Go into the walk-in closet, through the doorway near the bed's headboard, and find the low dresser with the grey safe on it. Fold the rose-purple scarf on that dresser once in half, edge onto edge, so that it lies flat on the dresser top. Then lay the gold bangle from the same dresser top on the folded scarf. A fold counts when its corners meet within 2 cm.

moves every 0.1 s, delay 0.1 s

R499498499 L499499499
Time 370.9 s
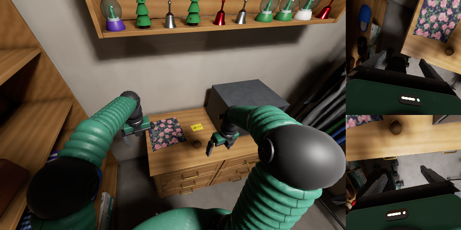C547 R564660340500600500594500534110e552549276 L466648346500600500594500534110e461562270

B505498497
B516493489
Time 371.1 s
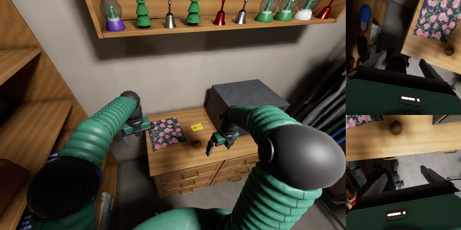C547 R564660340500600500594500534110e552549276 L466648346500600500594500534110e461562270

R500500501 L500499501 B530488481
L502501504 B540483474
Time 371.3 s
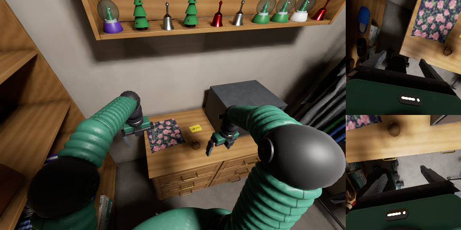C546 R565660341500600500594500534110e553549277 L467647347500600500594500534110e461563270

B545481471
B543482472
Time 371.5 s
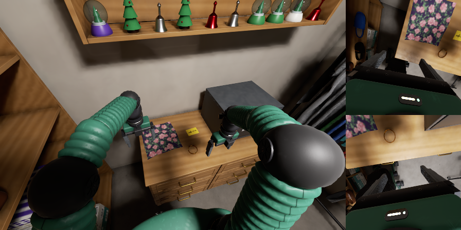C547 R565660340500600500594500534110e553549274 L467648347500600500594500534110e461563267

B535485477
B523491485
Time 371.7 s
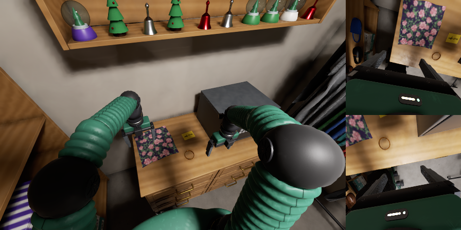C547 R564661339500600499594501534110e552548273 L466649345500600499594500534110e460563266

hold
hold
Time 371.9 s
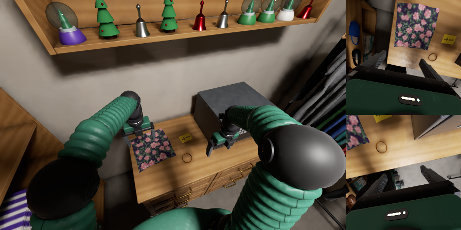C547 R564661339499600499594501534110e551548273 L466648345499600499594501534110e459562267

hold
hold
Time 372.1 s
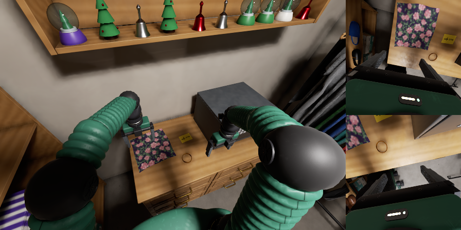C547 R564660340500600500594500534110e552548275 L466648346500600500594500534110e460562269

hold
hold
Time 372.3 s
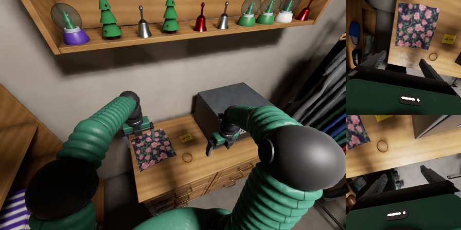C547 R564660340500600500594500534110e553548276 L466648346500600500594500534110e461562270

hold
hold
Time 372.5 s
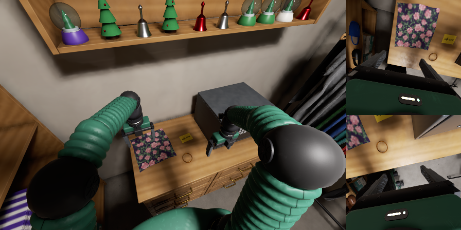C547 R564661340500600499594500534110e552549275 L466648346500600500594500534110e461562269

hold
hold
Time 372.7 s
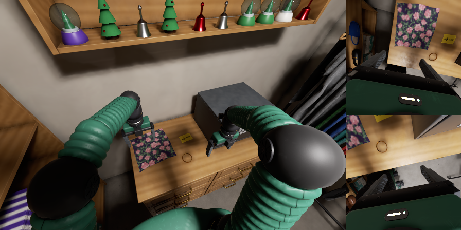C547 R564660340500600499594500534110e552549276 L466648346500600500594500534110e461562270

R489502503500491500489 L497507497500508500489
R479507507500481500476 L495516495500516500476
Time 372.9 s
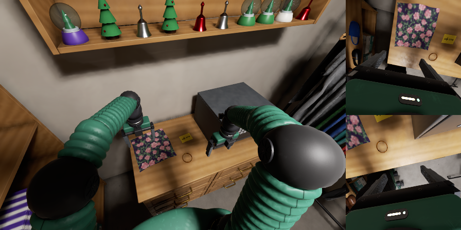C547 R564661340500600499594500535109e552549276 L466648346500600500595500532110e461562270

R470511511500475500500 L493525493500521500500
R464514514501474500486 L492530493500522500483
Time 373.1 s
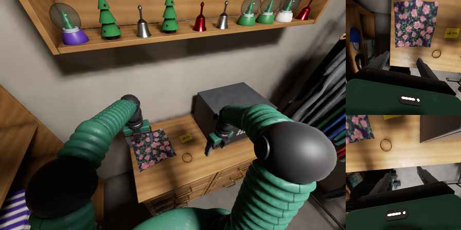C547 R559663342500600499586501550086e552549278 L465653345500600500598500519086e460563270

R459518516501474500500 L492534492500522500500
R456522517501473500487 L491537491501522500487
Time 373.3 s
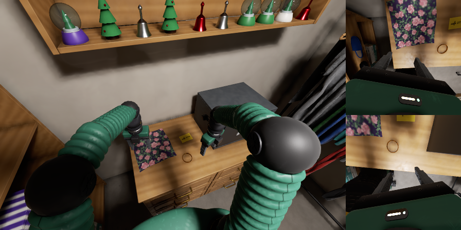C547 R551667346500600499575500566073e551550282 L464660344500600499600500502074e459563271

R454525517500473500500 L492540491501523500500
R455527516500474500487 L492541492500522500487
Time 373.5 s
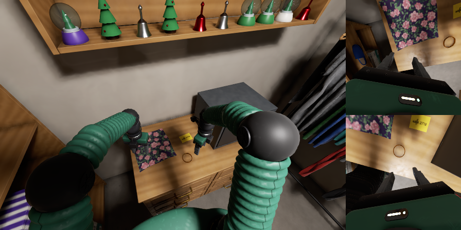C547 R541672350500600499560500580060e549553288 L462669342500600500599500485061e457564272

R457529516501474501500 L494541494500522500500
R459532516501473501487 L494540494500522500488
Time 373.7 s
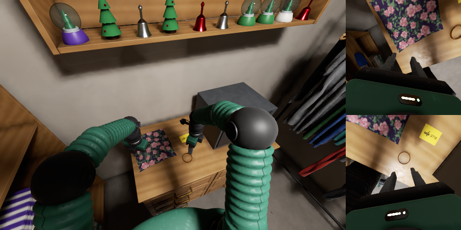C547 R532678353501600499543501590048e546557295 L460678341500600499595500469048e456566274

R462535515501473501500 L495540494501523499500
R464537513501473500500 L495540495501523499500
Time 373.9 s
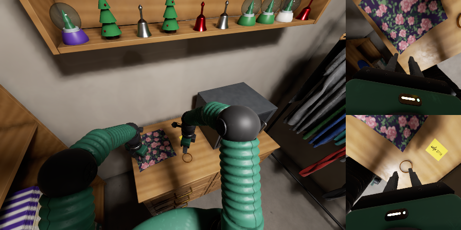C547 R523686357500600499524501597035e543562302 L459687339500600499588500453036e454570277

R469537511502473500500 L496538496501522500500
R475537510502474501500 L497535496501522500500
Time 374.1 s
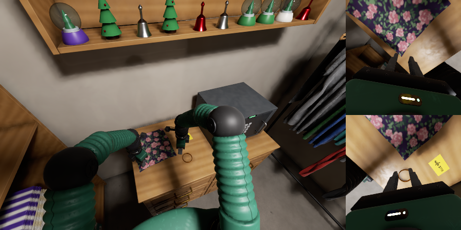C547 R516694359501600499504501600035e540568309 L458696339500600500579500439036e452573281

R481533507501474501500 L498530496500522500500
R486528505501474500500 L498524497500522500500
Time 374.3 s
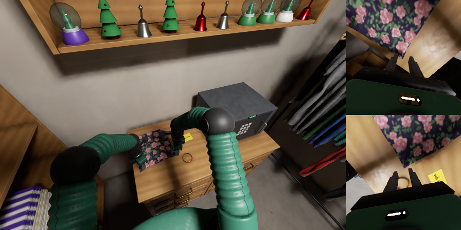C547 R511702361500600499484501599035e538575314 L458704338500600500568500426036e450578284

R491522504501477500500 L499518498501519500500
R494517502501482501500 L499513498501514500500
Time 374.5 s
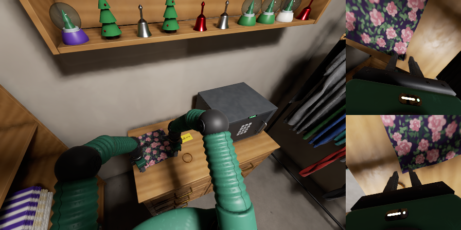C547 R508709362501600499466501594035e536580318 L458709338500600499555499416036e449581286

R498509500501490501500 L500507499501508500500
hold
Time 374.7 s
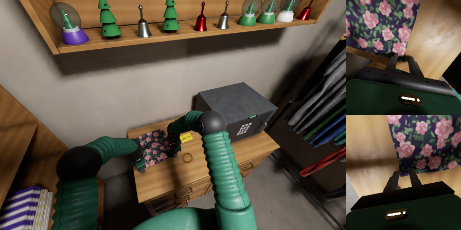C547 R507712363500600499455501589035e537584320 L458712337500600500547500412036e448583287

hold
L500498499500500500500
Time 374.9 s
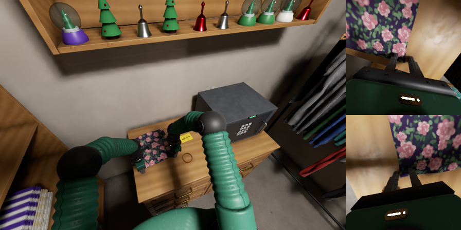C547 R507712363500600500454500589035e537585321 L458712338500600500546500411036e448584288

hold
hold
hold
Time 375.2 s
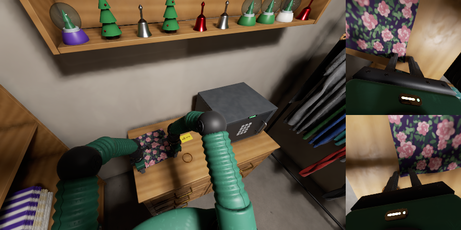C547 R507712363500600500454500589035e537584321 L458712338500600500546500411036e448584288

R500497499 L500498498
R500497498 L500497498
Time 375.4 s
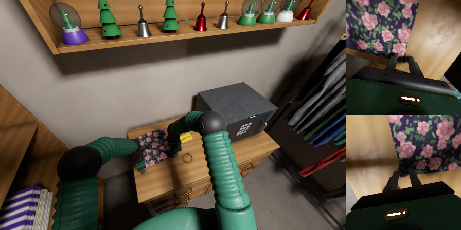C547 R507712363500600500454500589035e537584321 L458712338500600500546500411036e448584288

hold
hold
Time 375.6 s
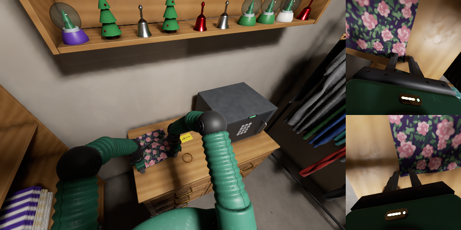C547 R507712363500600500454500589035e537584320 L458712337500600500546500411036e448584287

R500498499
hold
R499501498500501500500 L500501499
R499505495500502500500 L500505499500502500500
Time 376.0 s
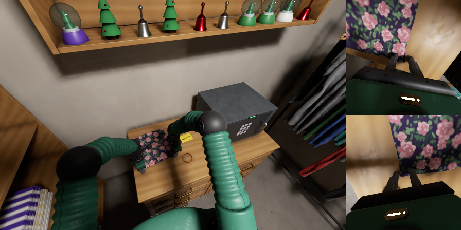C547 R507712363500600500454500589035e537584320 L458712337500600500546500411036e448584287

R499507495500502500500 L500508500
R500507497 L500507500
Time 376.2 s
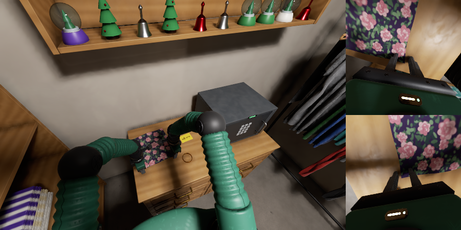C547 R507714362500600500456500590035e536585321 L458714337500600500544500410036e448585288

R500505499 L500505500
R500505499 L500504499
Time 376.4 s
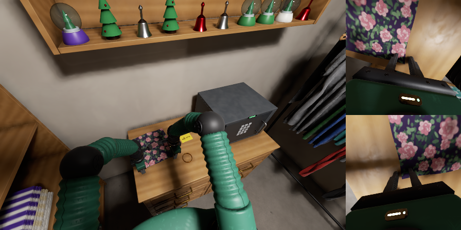C547 R507715362500600500456500590035e536585322 L458714338500600500544500410036e448586289

R500504499 L500503499
R501503499 L500502499499501499497
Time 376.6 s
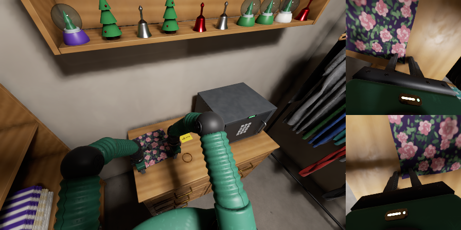C547 R507715363499600501456499590035e535586322 L458715339500600501544501410036e448586290

hold
hold
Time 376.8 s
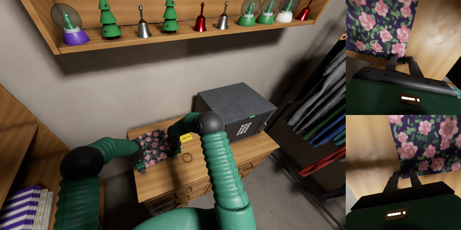C547 R507715363499600501456499590034e535585322 L458714339500600501544501410033e448586290

R501502498
hold
R500502499
hold
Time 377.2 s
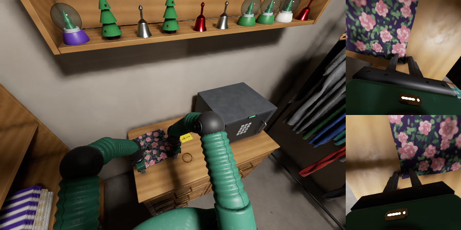C547 R507714362499600501456499590035e536585322 L458714339500600501544501410033e448586289

R500502500499500499490 L500502500499500500492
R499502502 L499502502
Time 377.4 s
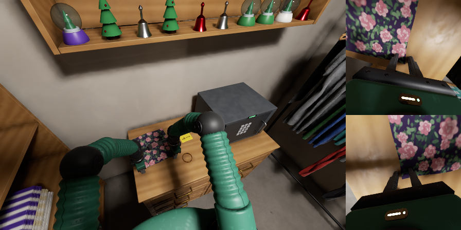C547 R507714362500600501456499590034e535585322 L458714339500600501544501410033e447586289

R498502504499500500483 L498502504500500499482
R498502504 L497502504
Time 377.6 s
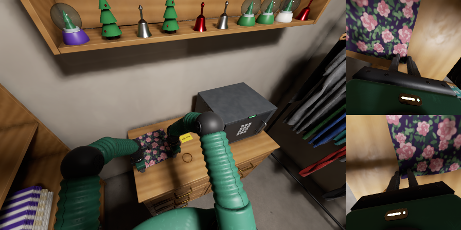C547 R506714363500600501456500590018e535586322 L457714339500600501544501410018e448586290

R498502504500500500492 L497502503499500500493
R498502505 L497502505
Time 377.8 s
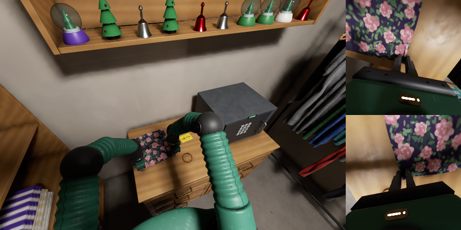C547 R506714364500600500456499590009e535587322 L457714341500600501544501410008e447587290

R498502504 L497502504
R498502503
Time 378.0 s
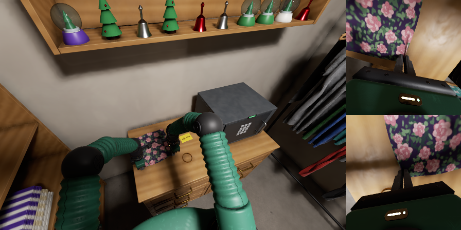C547 R505714365500600501456499590006e535587323 L456714342500600500544500410007e447587290

L498502501
R499502501
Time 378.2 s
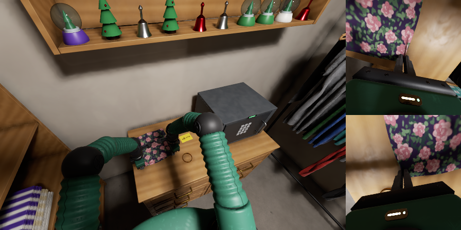C547 R505714366500600500456500590006e535588323 L456714342500600500544500410007e447588291

hold
L499502500
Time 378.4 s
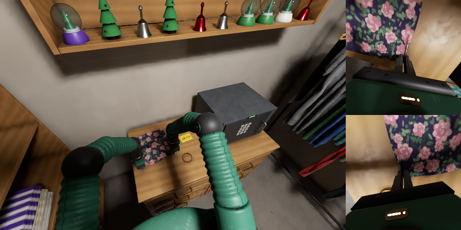C547 R505714366500600501456499590006e535588323 L456714342500600500544500410007e446588291

hold
R499499503 L498499502501500500500
R496492507502500501500 L495492507502500501500
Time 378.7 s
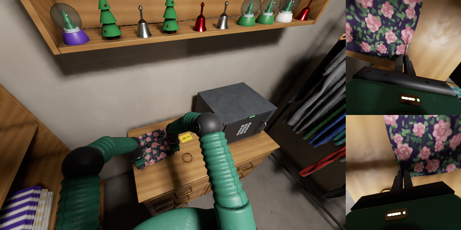C547 R505714366500600501456499590006e535588323 L456714342500600500544500410007e446588291

R494484512503500502500 L493483512504500501495
R492476515505500502495 L492476515505500502500
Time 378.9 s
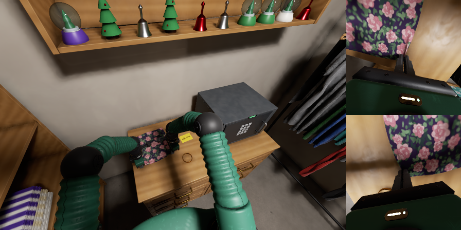C547 R504713367499600502456498590004e535587321 L455712343499600502544502410006e447587289

R491471519506500502500 L490472518505500503500
R489470522506500503500 L488470523506500503500
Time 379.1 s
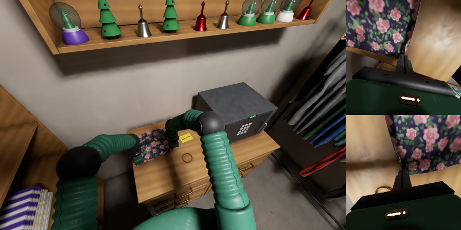C547 R502707371497600506456494590002e535585321 L453707347497600506544506410002e447585288

R488471526506500503500 L487471526507500503500
R487472529507500503500 L485472528507499503500
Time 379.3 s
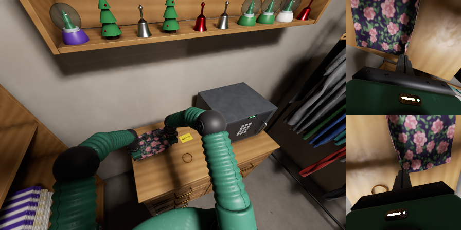C547 R500701377495599510456489589002e536583320 L450701353495599510543511411002e447582287

R485476532507500504500 L484477530507499503500
R484483534507500504500 L483483534507500503500
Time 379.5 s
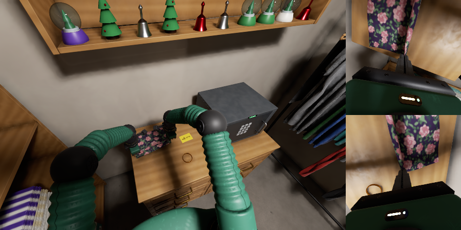C547 R497696383493599515457484589002e536582319 L447695359493599515544517412002e447581286

R484493535507500503500 L482493535507500504500
R483504536507500503500 L482504535507500504500
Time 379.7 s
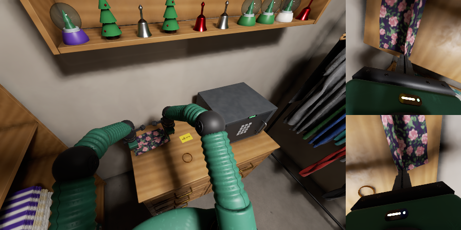C547 R494693391490598519457479588002e535584320 L444693367491598519543522412002e446583287

R484513534508500504500 L484513534508500504500
R486519531508500504500 L485519531508500503500
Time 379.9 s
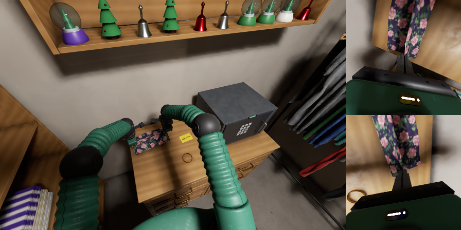C547 R490695399488597523458474587002e534589322 L440694374488596524542527413002e446587289

R489521526507501503500 L487521525507500503500
R491520520506501502500 L490520520506500503500
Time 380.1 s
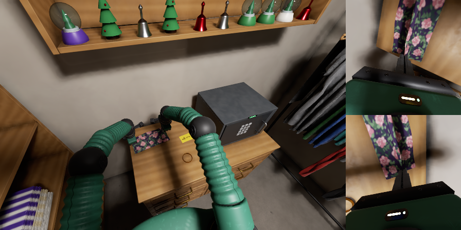C547 R487699405486595528459469585002e532595325 L437699381486595529542532415002e446593292

R492517515506500502500 L493517515505500502500
R495513511505500502500 L495513510505500502500
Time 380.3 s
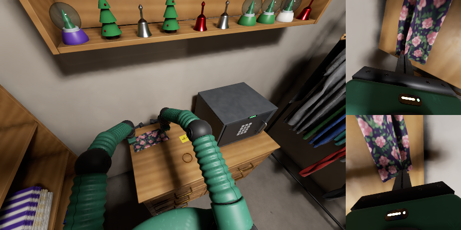C547 R485704409485594531459465584002e530601326 L435703385485594532541535416002e447599294

R497508506 L496508506
hold
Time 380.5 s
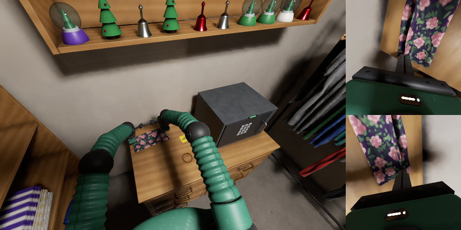C547 R484707411483593534460462583002e530605327 L434706387484592535541538417002e447602295

hold
L500499498
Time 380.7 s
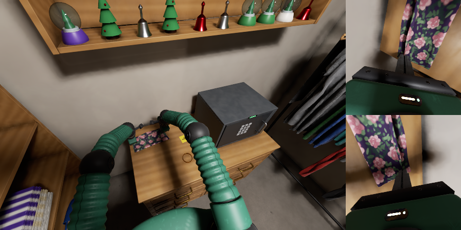C547 R484707412483592534460462583002e529606327 L434707387483592535541539417002e447604295

hold
hold
R497502506501499500500 L498502504
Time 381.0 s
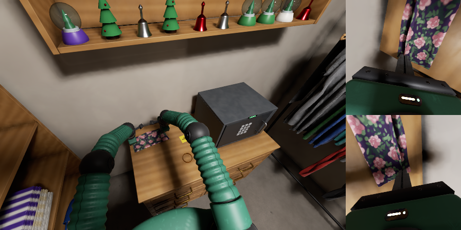C547 R484707412483592534460462583002e529606327 L434707388483592535541539417002e447604296

R494505512501498500500 L497505508500499501500
R493507512501498500500 L496508509
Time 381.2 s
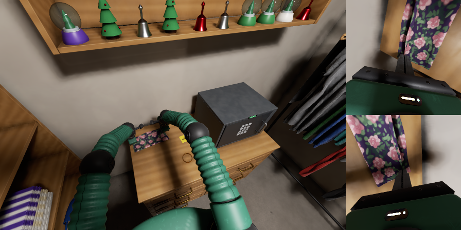C547 R484707413483592535459461583002e529608328 L433707389483592535541539417002e447605296

R495506509501499500511 L496507508500499500511
hold
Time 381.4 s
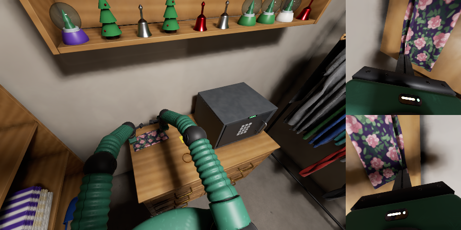C547 R482709416483592534458462582002e528614328 L433709390482592534541539417002e447610297

R499497501501500500514 L499497501501500500516
R497494505 L497494504
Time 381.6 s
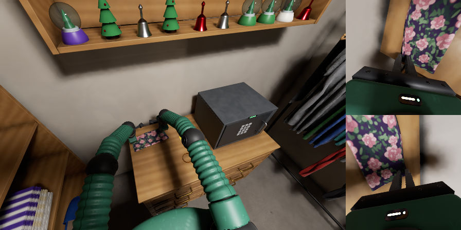C547 R482711417483592534458461582013e527617328 L432710391483592534542538418013e447613297

R494492509501500501508 L494492509501500501508
R493489511503500502500 L492490513
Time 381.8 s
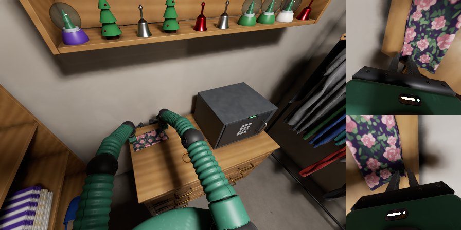C547 R481709419483592535458461582026e526619329 L432709393482592535542539418027e447614298

R494484510505501503500 L493486512501500500511
R504478496502506504500 L496483506
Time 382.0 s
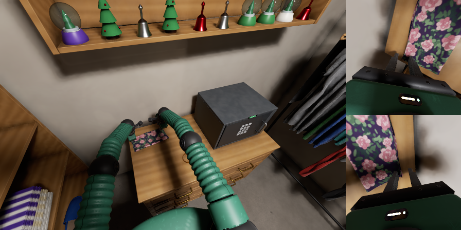C547 R480708421481591536458459581034e525622328 L430708396482592535541539418034e447618298

R515473480498512505510 L498482500501500500513
R525476467495515505500 L499480496
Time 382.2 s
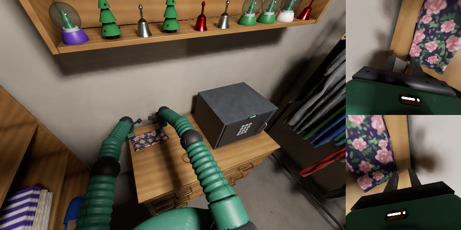C547 R480704421480590539462456582034e527616328 L429705398482592535542539418045e447620298

R532484459493517505510 L497479494500500500512
R535491455492518506500 L495480494
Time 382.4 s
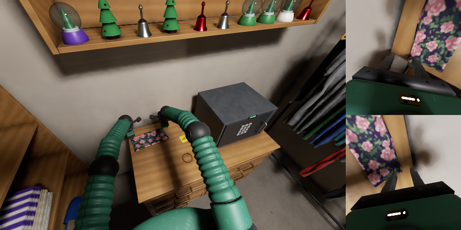C547 R485699415481590539473457586044e531602326 L429701398482592536542540418058e446616298

R535494454492518506510 L495481493500500500513
R535497455491517506500 L493482491
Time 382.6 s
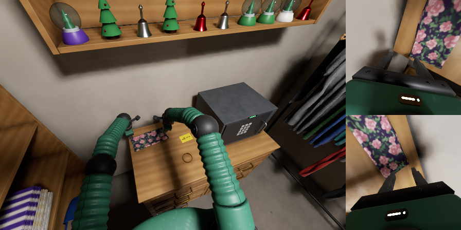C547 R492697406482591537487461591054e535590323 L428697397482592535542540418070e445612297

R534499455491517506509 L490483490500500500513
R534502455492518506500 L489485489
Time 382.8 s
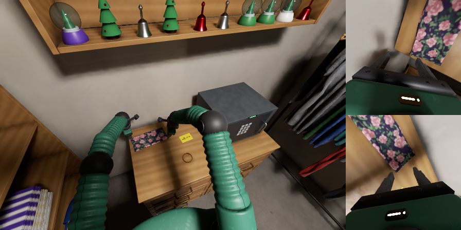C547 R500696397482592534501466594064e539582319 L426693395482592536542540418083e444607296

R534503455492518505510 L488487488500500500513
R534505455492517505500 L487489487
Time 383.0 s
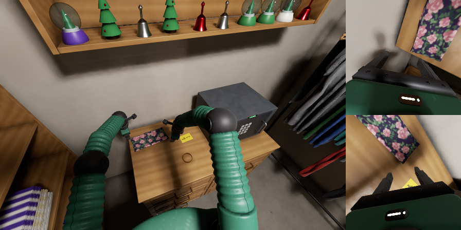C547 R507697387482593532515471594073e542576316 L424690393482592536542540418096e442603295

R533507456492517506509 L487491487499500500500
R531510459492518506500 L487493487
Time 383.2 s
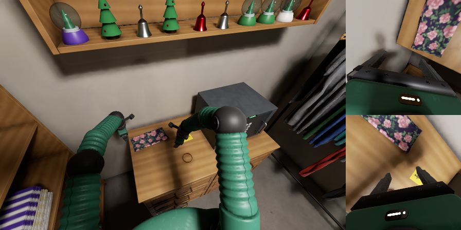C547 R514698378482594529528476593083e546572313 L421688391482592536542540418109e441598293

R528511462492518506500 L487495488
R523513468492517506500 L489496490
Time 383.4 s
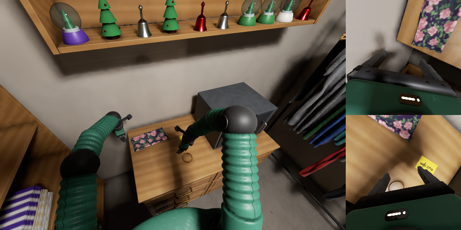C547 R521700370481595527542483589092e551570311 L418687389482592535541539418109e439596292

R519514474492517506500 L491497491
R513514482493515505500 L493498492
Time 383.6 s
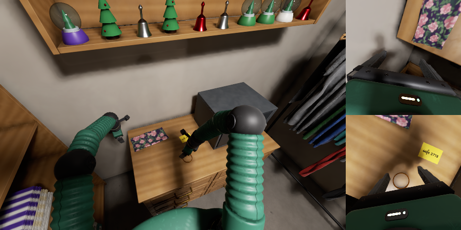C547 R526703363480595524554490584092e556570311 L416686387482592535542539418109e438594291

R507514489495512504500 L494498494
R503508495497507502500
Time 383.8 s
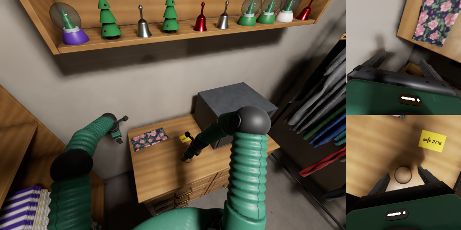C547 R529706359479595521564496577092e559571312 L414686385482592535541539418109e436592290

L499498498
R500498499500500500500
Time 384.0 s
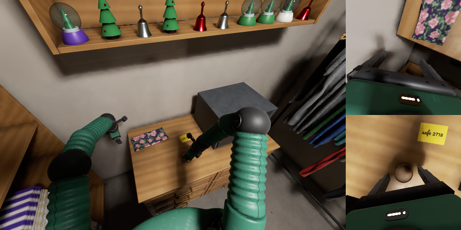C547 R530709357479596520568500573092e560573313 L413686385482592535542539418109e436592289

R499498499
R499499499
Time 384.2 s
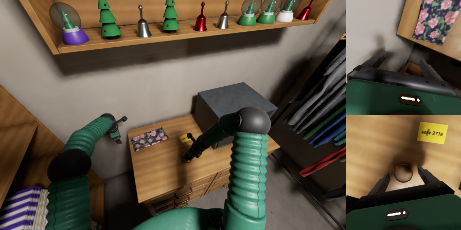C547 R530709357479596520568500573092e560573313 L413686384482592535542539418109e436592289

R500503499
R501508498
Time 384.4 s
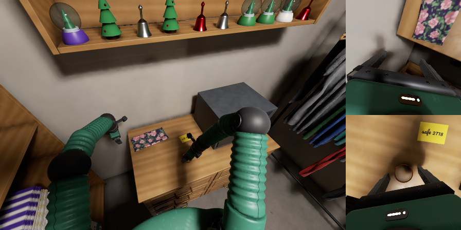C547 R530709357479596520568500573092e560573313 L413686384482592535542539418109e436592289

R501509497
R500507498
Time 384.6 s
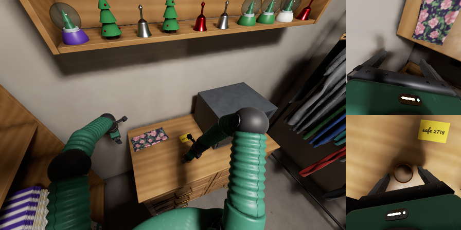C547 R530711357479596520568500573092e561574314 L413686384482592535542539418109e436592289

R500504499
hold
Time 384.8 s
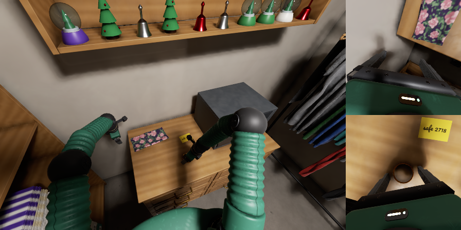C547 R530713357479596520568500573092e561576315 L413686384482592535542539418109e436592289

R500498498
R500498498500500500466
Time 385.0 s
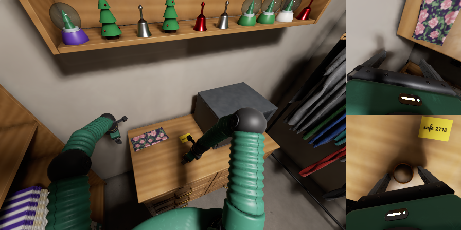C547 R530713357479596520568500573092e561576315 L413686384482592535542539418109e436592289

hold
hold
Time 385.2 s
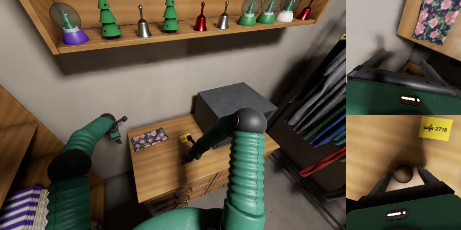C547 R530713357479596520568500573084e561576315 L413686384482592535542539418109e436592289

hold
hold
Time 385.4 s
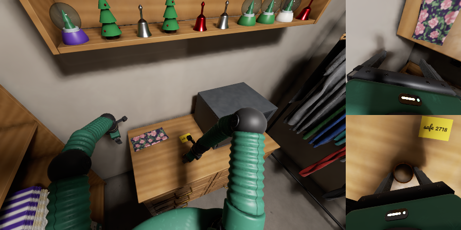C547 R530713357478596520568500573068e561576315 L413686384482592535542539418109e436592289

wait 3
R496489501
R491480504
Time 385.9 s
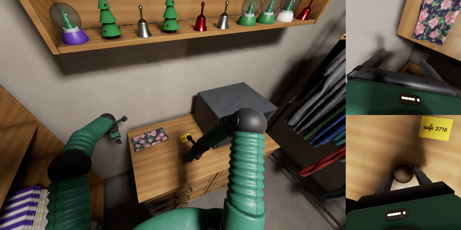C547 R530713357479596520568500573068e561576315 L413686384482592535542539418109e436592289

R484478508
R476479512
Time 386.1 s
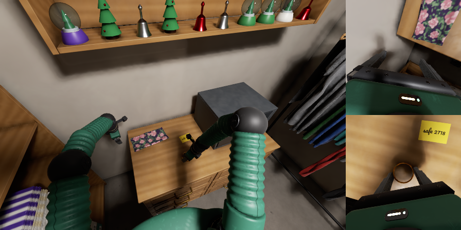C547 R528710358479596520568500573068e559574313 L413686384482592535542539418109e436592289

R468481516
R462484519
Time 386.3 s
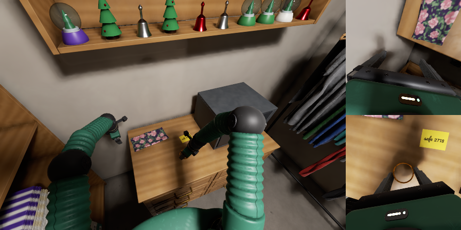C547 R524705361479596520568500573068e555571312 L413686384482592535542539418109e436592289

R458487522
R457490523
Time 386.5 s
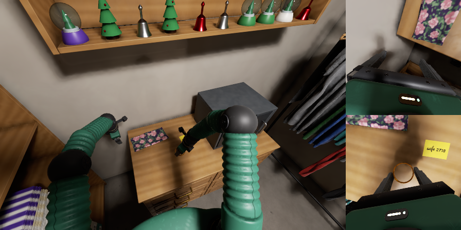C547 R516702365479596520568500573068e549571312 L413686384482592535542539418109e436592289

R456493523
R455495523
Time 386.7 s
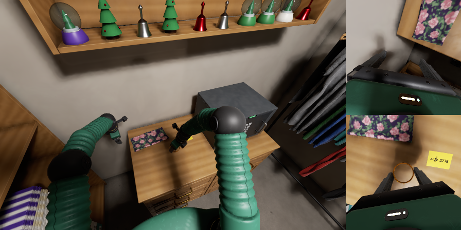C547 R507700370479596520568500573068e542573313 L413686384482592535542539418109e436592289

R456497524
R456499524
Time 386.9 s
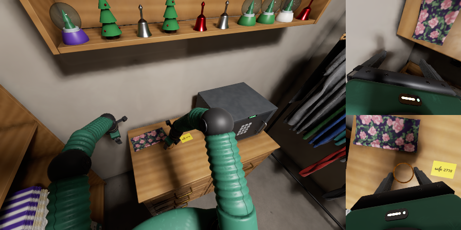C547 R497700375479596519568500573068e535576314 L413686384482592535542539418109e436592289

R457501523
R459504522
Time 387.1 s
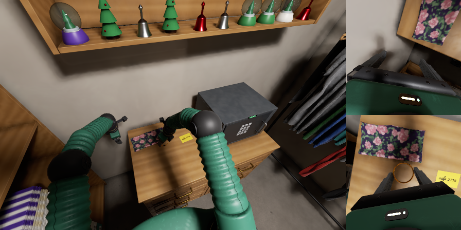C547 R488700380479596519568500573068e529581316 L414686384482592535542539418109e436592289

R463506520
R467508518
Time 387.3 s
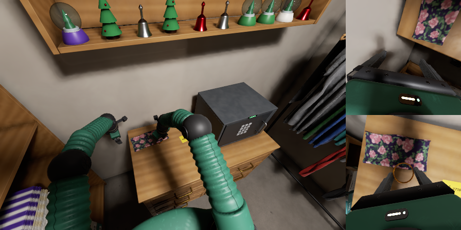C547 R479701385479596519568500573068e523587318 L414686384482592535542539418109e436591289

R472510515
R477512513
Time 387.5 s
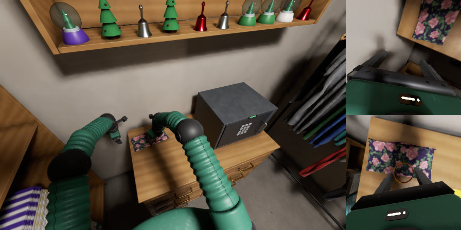C547 R471703389479596519568500573068e519594319 L414686384482592535542539418109e437591289

R482513511
R486514508501500501500
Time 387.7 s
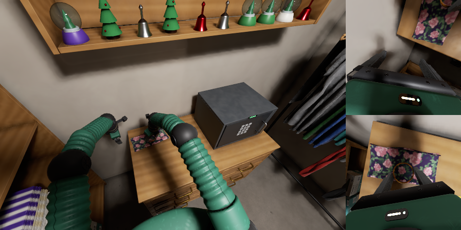C547 R466706392479596520568500573068e516601320 L414686384482592535542539418109e437591289

R492514505
R497512502
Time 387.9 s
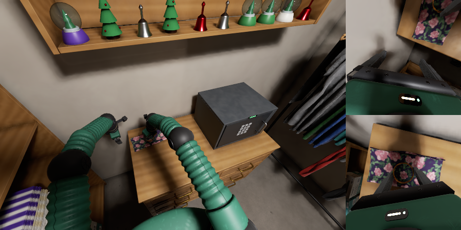C547 R463709394479596520568500573068e514607321 L414686384482592535542539418109e437591289

R499506500
hold
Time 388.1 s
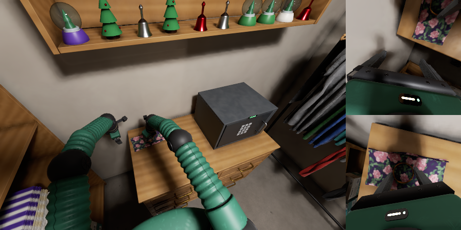C547 R462712395479596520568500573068e513610322 L414686384482592535542539418109e437591289

hold
hold
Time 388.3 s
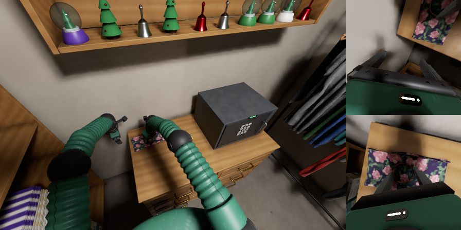C547 R461713395478596520568500573068e513611322 L414686384482592535542539418109e437591289

hold
hold
R502498499
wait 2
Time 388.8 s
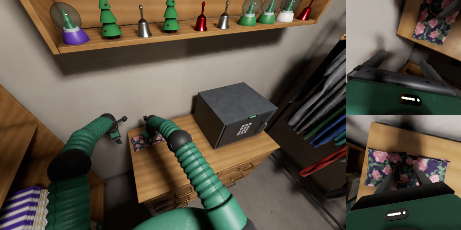C547 R462713395478596520568500573068e513611322 L414686384482592535542539418109e437591289

hold
R501498499500500500517
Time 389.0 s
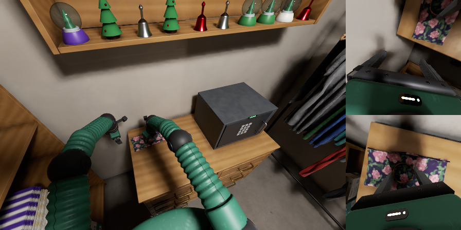C547 R462713395478596520568500573068e513611322 L414686384482592535542539418109e437591289

hold
hold
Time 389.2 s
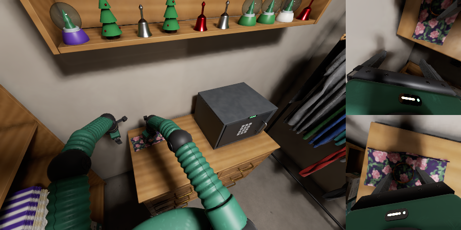C547 R462713395478596520568500573084e513611322 L414686384482592535542539418109e437591289

hold
R501492499
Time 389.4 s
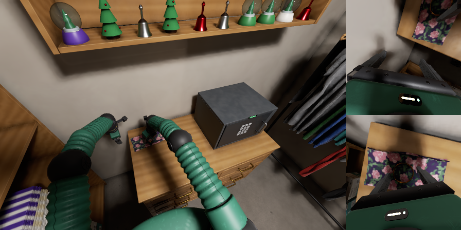C547 R462713395478596520568500573085e513611322 L414686384482592535542539418109e437591289

R501480498
R503468497500500500505
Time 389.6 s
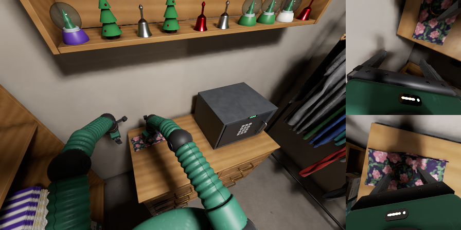C547 R462711395478596520568500573085e513610321 L414686384482592535542539418109e437591289

R506460495
R510457494500500500508
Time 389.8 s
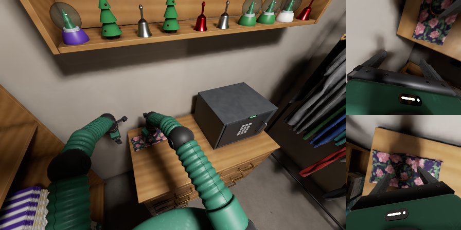C547 R463703395478595520568500573090e514605321 L414686384482592535542539418109e437591289

R514458492
R515465491500500500505
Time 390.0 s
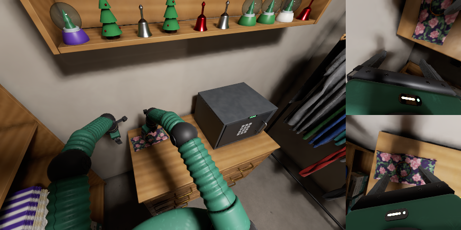C547 R465694393478595521568500573095e516597319 L414686384482592535542539418109e437591289

R514474491
R510484494
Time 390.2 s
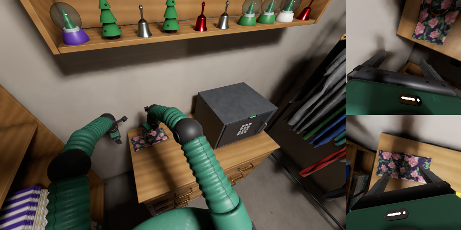C547 R468688392478595521568499573100e518589317 L414686384482592535542539418109e436591289

R505492497
hold
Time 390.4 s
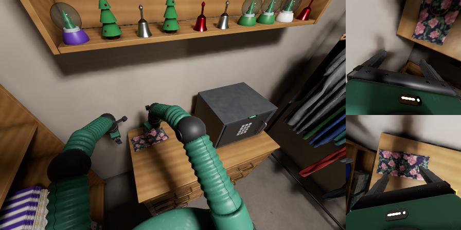C547 R469685391478595521568500573100e520585316 L414686384482592535542539418109e436592289

hold
hold
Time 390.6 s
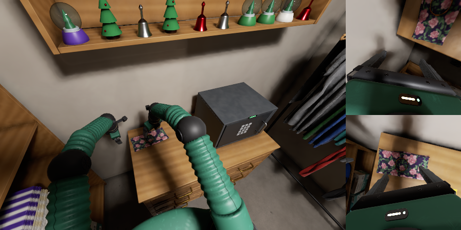C547 R470685391478595521568500573100e520585315 L414686384482592535542539418109e437592289

hold
hold
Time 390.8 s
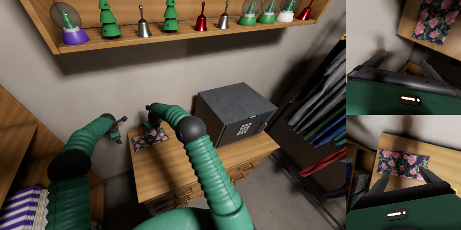C547 R470685391478595521568500573100e520585315 L414686384482592535542539418109e436592289

hold
hold
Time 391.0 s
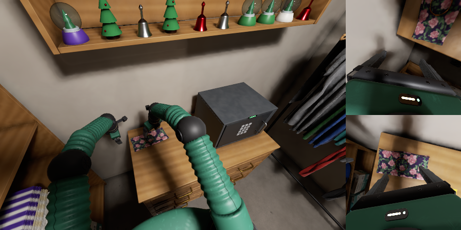C547 R470685391478595521568500573100e520585315 L414686384482592535542539418109e437591289

hold
hold
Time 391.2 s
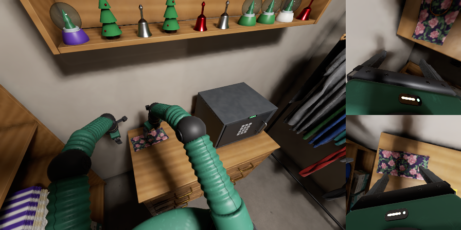C547 R470685391478595521568500573100e520585315 L414686384482592535542539418109e437591289

hold
hold
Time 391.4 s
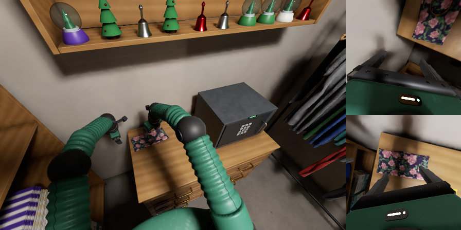C547 R470685391478595521568500573100e520585315 L414686384482592535542539418109e437591289

done
